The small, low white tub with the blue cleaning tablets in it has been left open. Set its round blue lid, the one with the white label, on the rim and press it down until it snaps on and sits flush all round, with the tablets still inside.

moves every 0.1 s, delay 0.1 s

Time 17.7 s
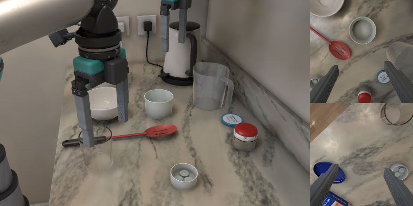C529 R478574358500600500555500584080e419530329 L512567449499600499555501584080e458507489

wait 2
Le499493497
Le497488495
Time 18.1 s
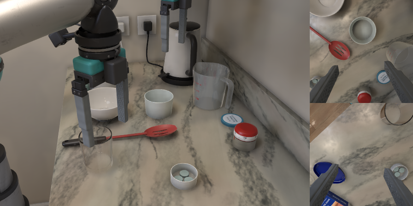C529 R478574358500600500555500584080e419530329 L512567449499600499555501584080e458507489

L501500502499501499500
L506501510496504496500
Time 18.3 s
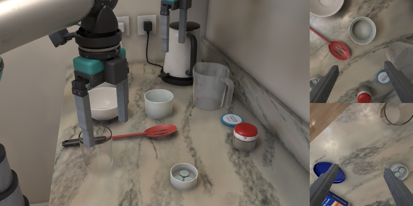C529 R478575358500600500555500584080e419530329 L512567449500600500555501584080e457505488

L511503518493507493500
L516505523492508490500
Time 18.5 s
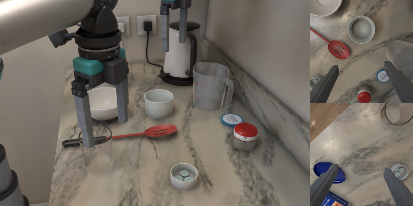C529 R478574357500600500555499584080e419530329 L513567450502600497557501582080e456506490

L519507524491507488500
L523509522491504487500e496567520
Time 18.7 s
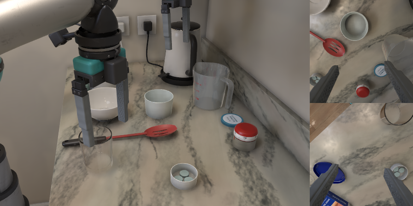C529 R478574358501600500555499584080e419530329 L518568457511599488563502578080e453519499

L531513515491496485500e503579506
L535517507492486485500e503567496
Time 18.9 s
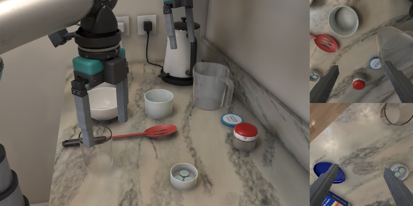C529 R478574358501600500555499584080e419530329 L522570460518597482565502576080e453528501

L531517497495478488500e503535494
L525512488498474492500e507512492
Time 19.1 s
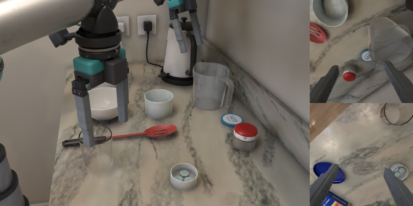C529 R478575358500600500555500584080e419530329 L529574461530593478558501581080e454543500

L519511484499474496500e512507488
L516511482499475497500e516516481
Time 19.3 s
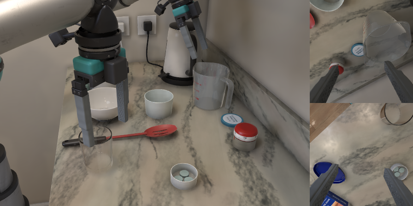C529 R478574358501600500555499584080e419530329 L535577459539590483542499591080e455546498

L515510481500475498500e519521474
L513510479500474498500
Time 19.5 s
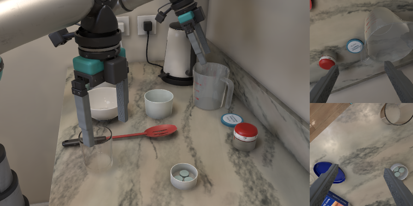C529 R478574358501600500555500584080e419530329 L539580453544589492519499598080e461551491

L513510478500472498500
L514513479500472498500
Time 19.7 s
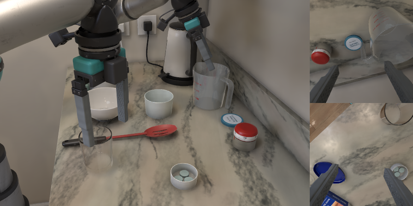C529 R478574358501600500555500584080e419530329 L541581450546589499505498600080e463554487

L514516480500473498500
L513519482500473498500
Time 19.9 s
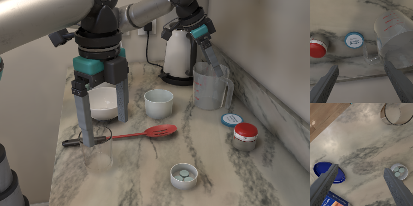C529 R478574358501600500555500584080e419530329 L544584445546588509483498599080e468558478

L513525485500473498500
L514532489500473498500
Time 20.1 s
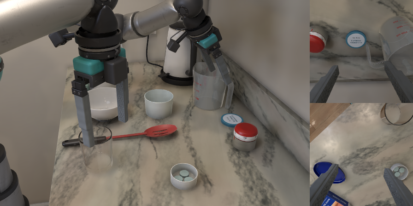C529 R478574358501600500555500584080e419530329 L547588441544588519463499593080e471560469

L513538496500476498500
L512542502500481498500
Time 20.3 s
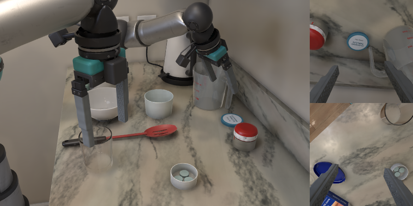C529 R478574358501600500555500584080e419530329 L550595438540587527445499584080e473562460

L509536505500487499500
L505526505500492499500
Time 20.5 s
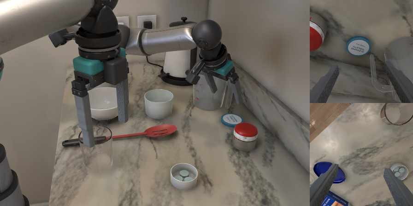C529 R478574358501600500555500584080e419530329 L553604438537587534433500574080e474564453

L503514504
L501505502
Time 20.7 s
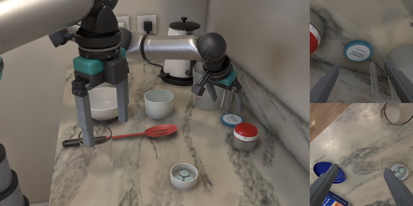C529 R478574358501600500555500584080e419530329 L554610439535587536428500569080e474564450

hold
hold
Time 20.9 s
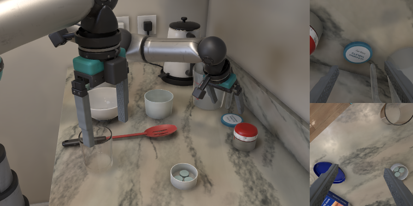C529 R478574358501600500555500584080e419530329 L554611440535586536428500569080e474565450

L503507502
L507515504499499501500
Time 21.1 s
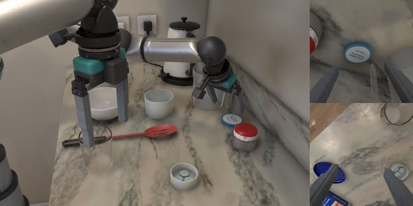C529 R478574358500600500555500584080e419530329 L554611440535586536428500569080e474565450

L511521504
L512523505
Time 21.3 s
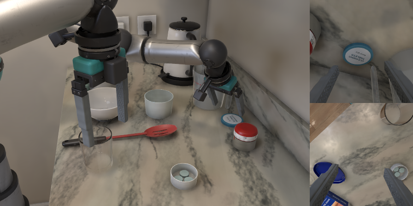C529 R478574358501600500555500584080e419530329 L556614441534587536427500569080e474564448

L510520505
L508516505
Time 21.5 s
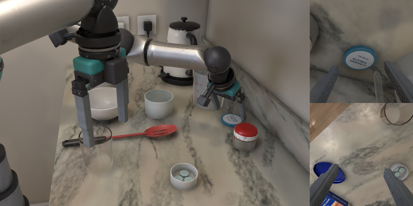C529 R478574358501600500555500584080e419530329 L559620442534587536427500568080e475562442

L506514505
L504511504
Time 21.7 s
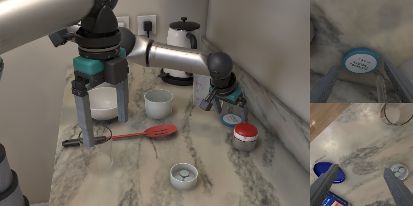C529 R478574358501600500555500584080e419530329 L560623443534587536427500569080e476561441

L502506502
hold
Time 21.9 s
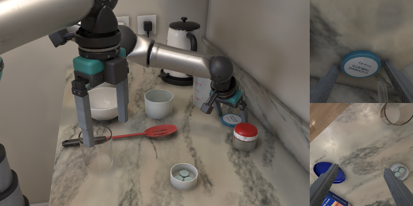C529 R478574358501600500555500584080e419530329 L561625444534587536427500568080e476559437

hold
hold
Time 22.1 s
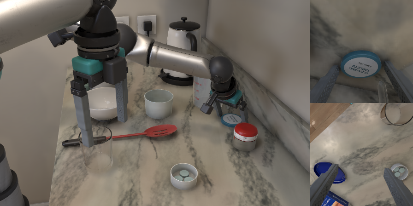C529 R478574358501600500555499584080e419530329 L561625444534587536427500568080e476558437

L501503501500500500482
hold
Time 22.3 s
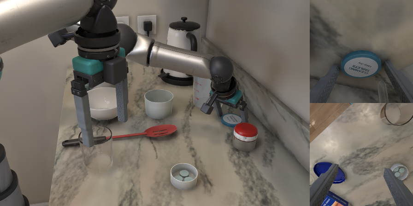C529 R478574358501600500555499584080e419530329 L561625444534587536427500568080e476558436

hold
hold
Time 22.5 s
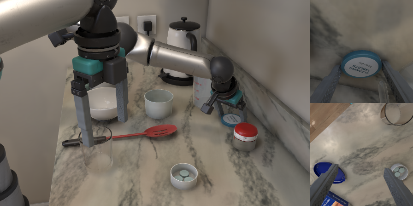C529 R478574358501600500555499584080e419530329 L561625444534587536427500569069e477557435

L499500499
L494495494
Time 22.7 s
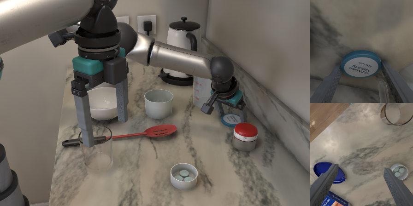C529 R478574358501600500555499584080e419530329 L561625444534587536427500569069e476558436

L490489489500500500490
L488487489
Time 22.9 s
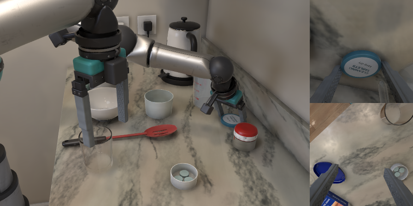C529 R478574358500600500555500584080e419530329 L559624442534587536427500569069e475563441

L490489491
L494495495
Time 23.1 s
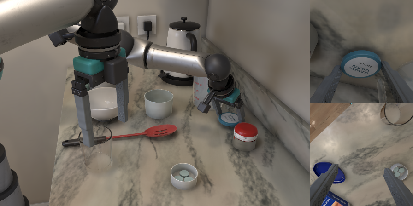C529 R478574358500600500555499584080e419530329 L557621439534587536427500569069e474565444

L498499499
hold
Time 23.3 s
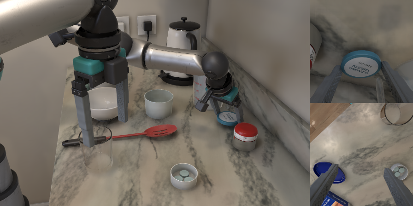C529 R478574358500600500555500584080e419530329 L556620439534587536427499569069e474565444

hold
hold
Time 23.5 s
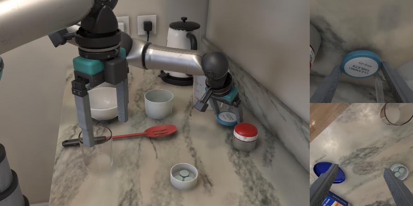C529 R478574358500600500555500584080e419530329 L556620439534587536427499569069e474565444

hold
L493497496500505499500
L483494492500510499500
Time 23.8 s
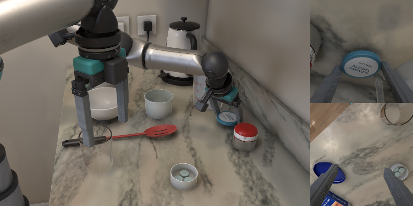C529 R478574358500600500555500584080e419530329 L556620439534587536427499569069e474565444

L474492489500515500500e487516538
L468491484500520501500
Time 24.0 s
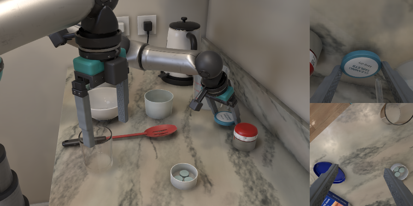C529 R478574358500600500555500584080e419530329 L551618436538587532435501576069e470571455

L465491478500523501500
L464491474500525500500
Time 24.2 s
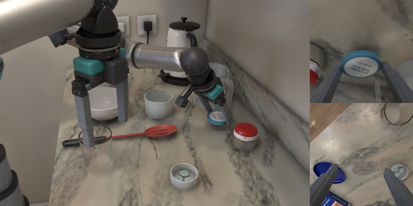C529 R478574358500600500555500584080e419530329 L546617433542587528444500583069e469572459

L466493471501526500500
L469494469501526501500
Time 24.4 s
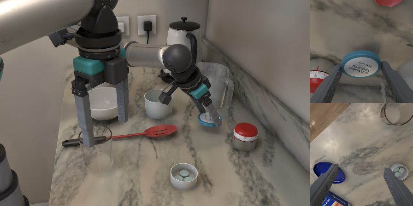C529 R478574358500600500555499584080e419530329 L538615428546586519460501592069e465574466

L473495466500526501500
L477497464500526500500
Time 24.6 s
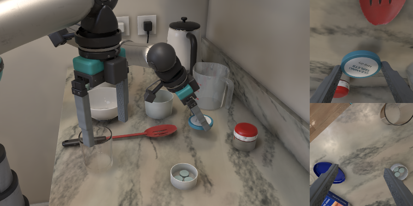C529 R478574358500600500555499584080e419530329 L531613421549586511479500598069e464574470

L480499461500526500500
L482499459500525500500
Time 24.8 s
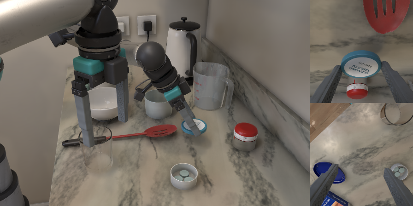C529 R478574358500600500555500584080e419530329 L524613412550586498504500600069e463575471

L486500457500525500500e505499490
L489502454500526500500
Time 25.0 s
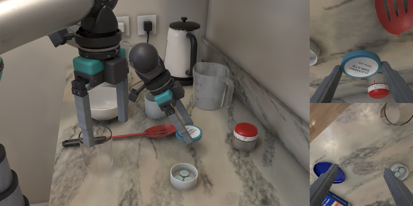C529 R478574358500600500555500584080e419530329 L520612402549586489522500597069e464575468

L492503455500525500500
L494504456500523500500
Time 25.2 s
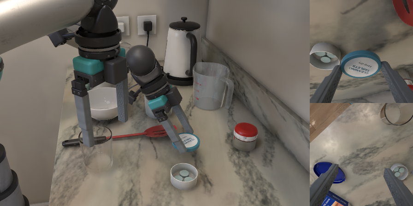C529 R478574358501600500555500584080e419530329 L519613395547586482536500593069e464575467

L497504464500518500500
L499503474499512500500
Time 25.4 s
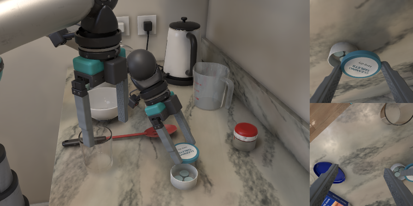C529 R478574358500600500555500584080e419530329 L517614383542586473555499583069e466576460

L500501486499507500500
hold
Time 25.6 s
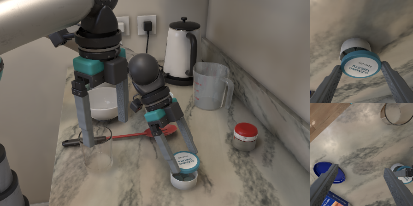C529 R478574358500600500555500584080e419530329 L517614379540586469561500579069e466576458

L500500500
hold
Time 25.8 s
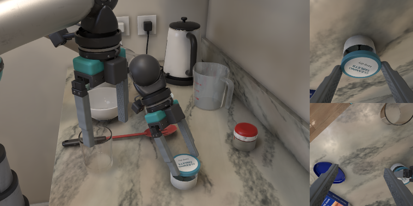C529 R478574358500600500555500584080e419530329 L517614378540586468563500578069e466576458

hold
L499504500
L499508499501499501500
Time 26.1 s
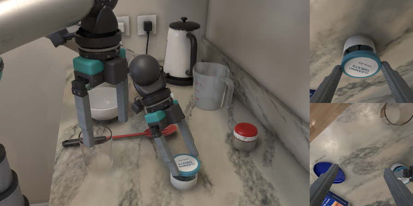C529 R478574358500600500555500584080e419530329 L517614378540586468562500578069e466576458

L499509499
L500508500
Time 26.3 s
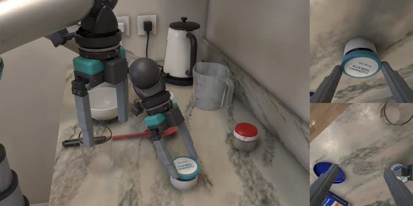C529 R478574358500600500555500584080e419530329 L516616378539587469562500579069e466576457

L500508500
L500508500
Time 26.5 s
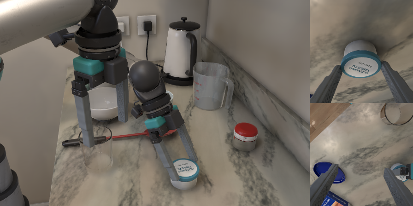C529 R478574358500600500555500584080e419530329 L516619378539587469562500579069e466577457

L500508500
L500509500
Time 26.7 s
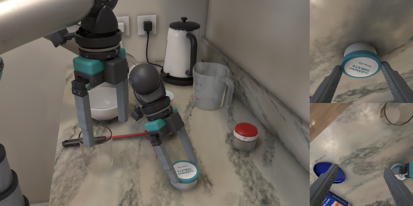C529 R478574358501600500555500584080e419530329 L516620378539587469562500579069e465578457

L500511500
L499515500
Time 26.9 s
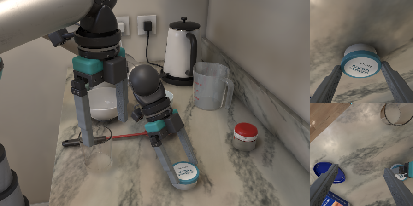C529 R478574358501600500555499584080e419530329 L516620377540586469562500579069e465578457

L499515501
hold
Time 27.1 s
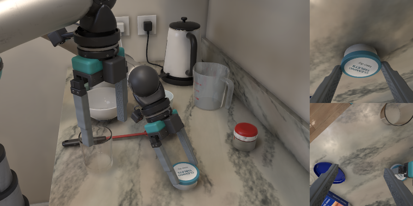C529 R477574358501600500555499584080e419530329 L517620377540586468562500579069e465578457

L499510501
L499504501
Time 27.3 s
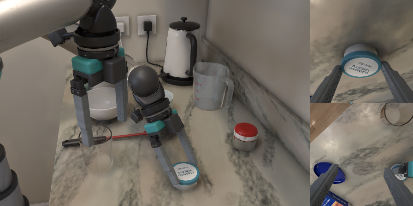C529 R478574358501600500555499584080e419530329 L517620377540586468562500579069e465578457

L499499501
L499494502
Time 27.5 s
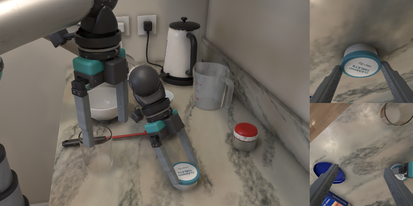C529 R478575358500600500555500584080e419530329 L517620377540586469562500579069e465578457

L499493501
L500495500
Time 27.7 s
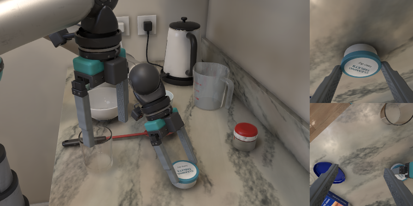C529 R478574358500600500555500584080e419530329 L516619378539587469562500579069e465578457

hold
hold
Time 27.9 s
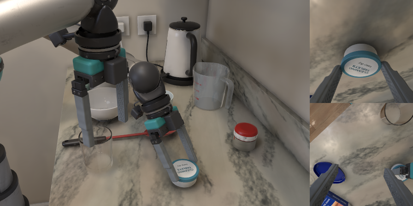C529 R478574358500600500555500584080e419530329 L516618378539587469562500579069e466577457

L500502500
L500504500500501500500
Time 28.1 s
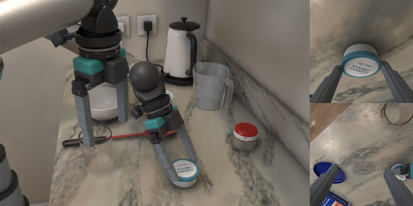C529 R478574358500600500555500584080e419530329 L516618378539587469562500579069e466577457

L500505499
L500504500
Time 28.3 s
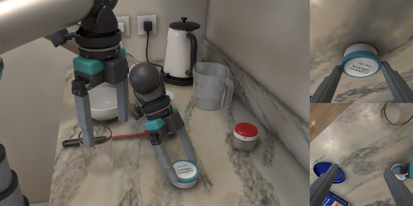C529 R478574358500600500555500584080e419530329 L516619378539587469562500578069e465577457

L500503500
L500501500500500500514
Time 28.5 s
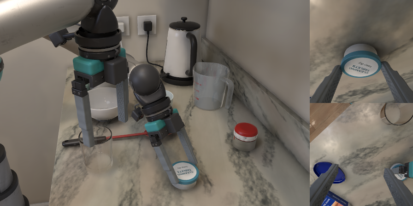C529 R478574358500600500555500584080e419530329 L516620378539587469563500578069e465578457

hold
L500501500500500500500
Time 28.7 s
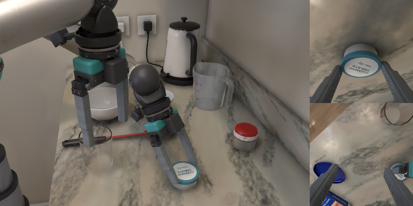C529 R478574358500600500555500584080e419530329 L516620378539587469563500578078e465578457

hold
L500499501
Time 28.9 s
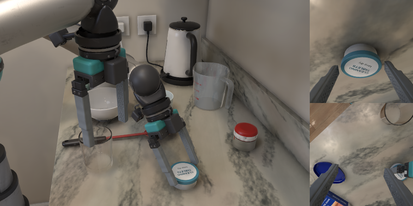C529 R478574358500600500555500584080e419530329 L516620377539587469563500578080e465578457

L498492502
L495483504
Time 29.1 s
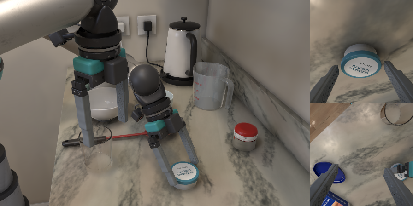C529 R478574358500600500555500584080e419530329 L516620378539587469563500578080e465578457

L491474507
L487469510
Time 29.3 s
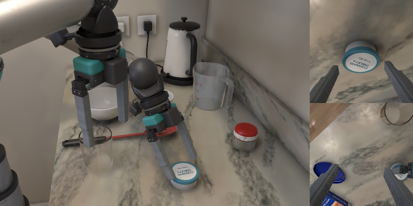C529 R478574358500600500555500584080e419530329 L515615379539587469563500578080e466577458

L486467511
L486468511
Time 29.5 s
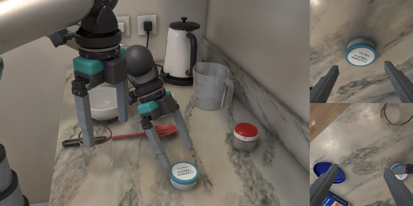C529 R478574358500600500555499584080e419530329 L512608381539587469562500578080e466575461

L489476508
L493484505
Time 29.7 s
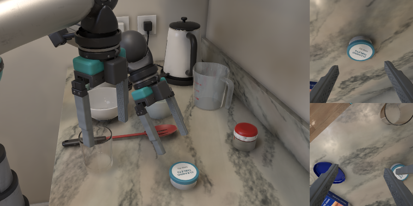C529 R478574358500600500555499584080e419530329 L509601383539586469562500578080e467573463

L497492503
hold
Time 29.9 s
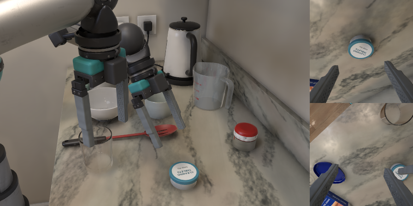C529 R478574358500600500555499584080e419530329 L508599384539587469563500578080e468571464

hold
L500500500
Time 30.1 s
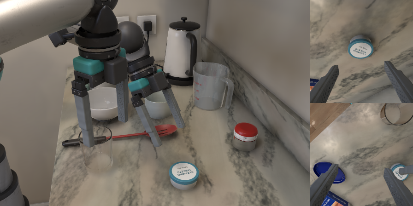C529 R478574358500600500555500584080e419530329 L508598385539587469563500578080e468571464

hold
hold
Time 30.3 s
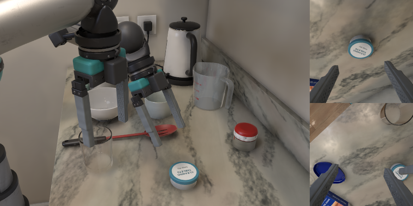C529 R478574358500600500555500584080e419530329 L508598385539587469563500578080e468571464

hold
hold
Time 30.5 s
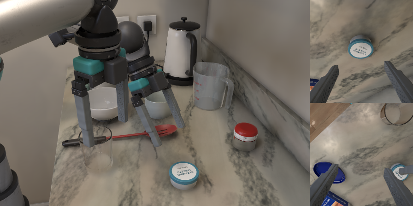C529 R478574358500600500555500584080e419530329 L508598385539587469563500578080e468571464

hold
hold
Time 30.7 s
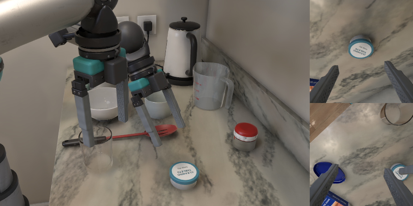C529 R478574358500600500555500584080e419530329 L508598385539587469563500578080e468571464

done
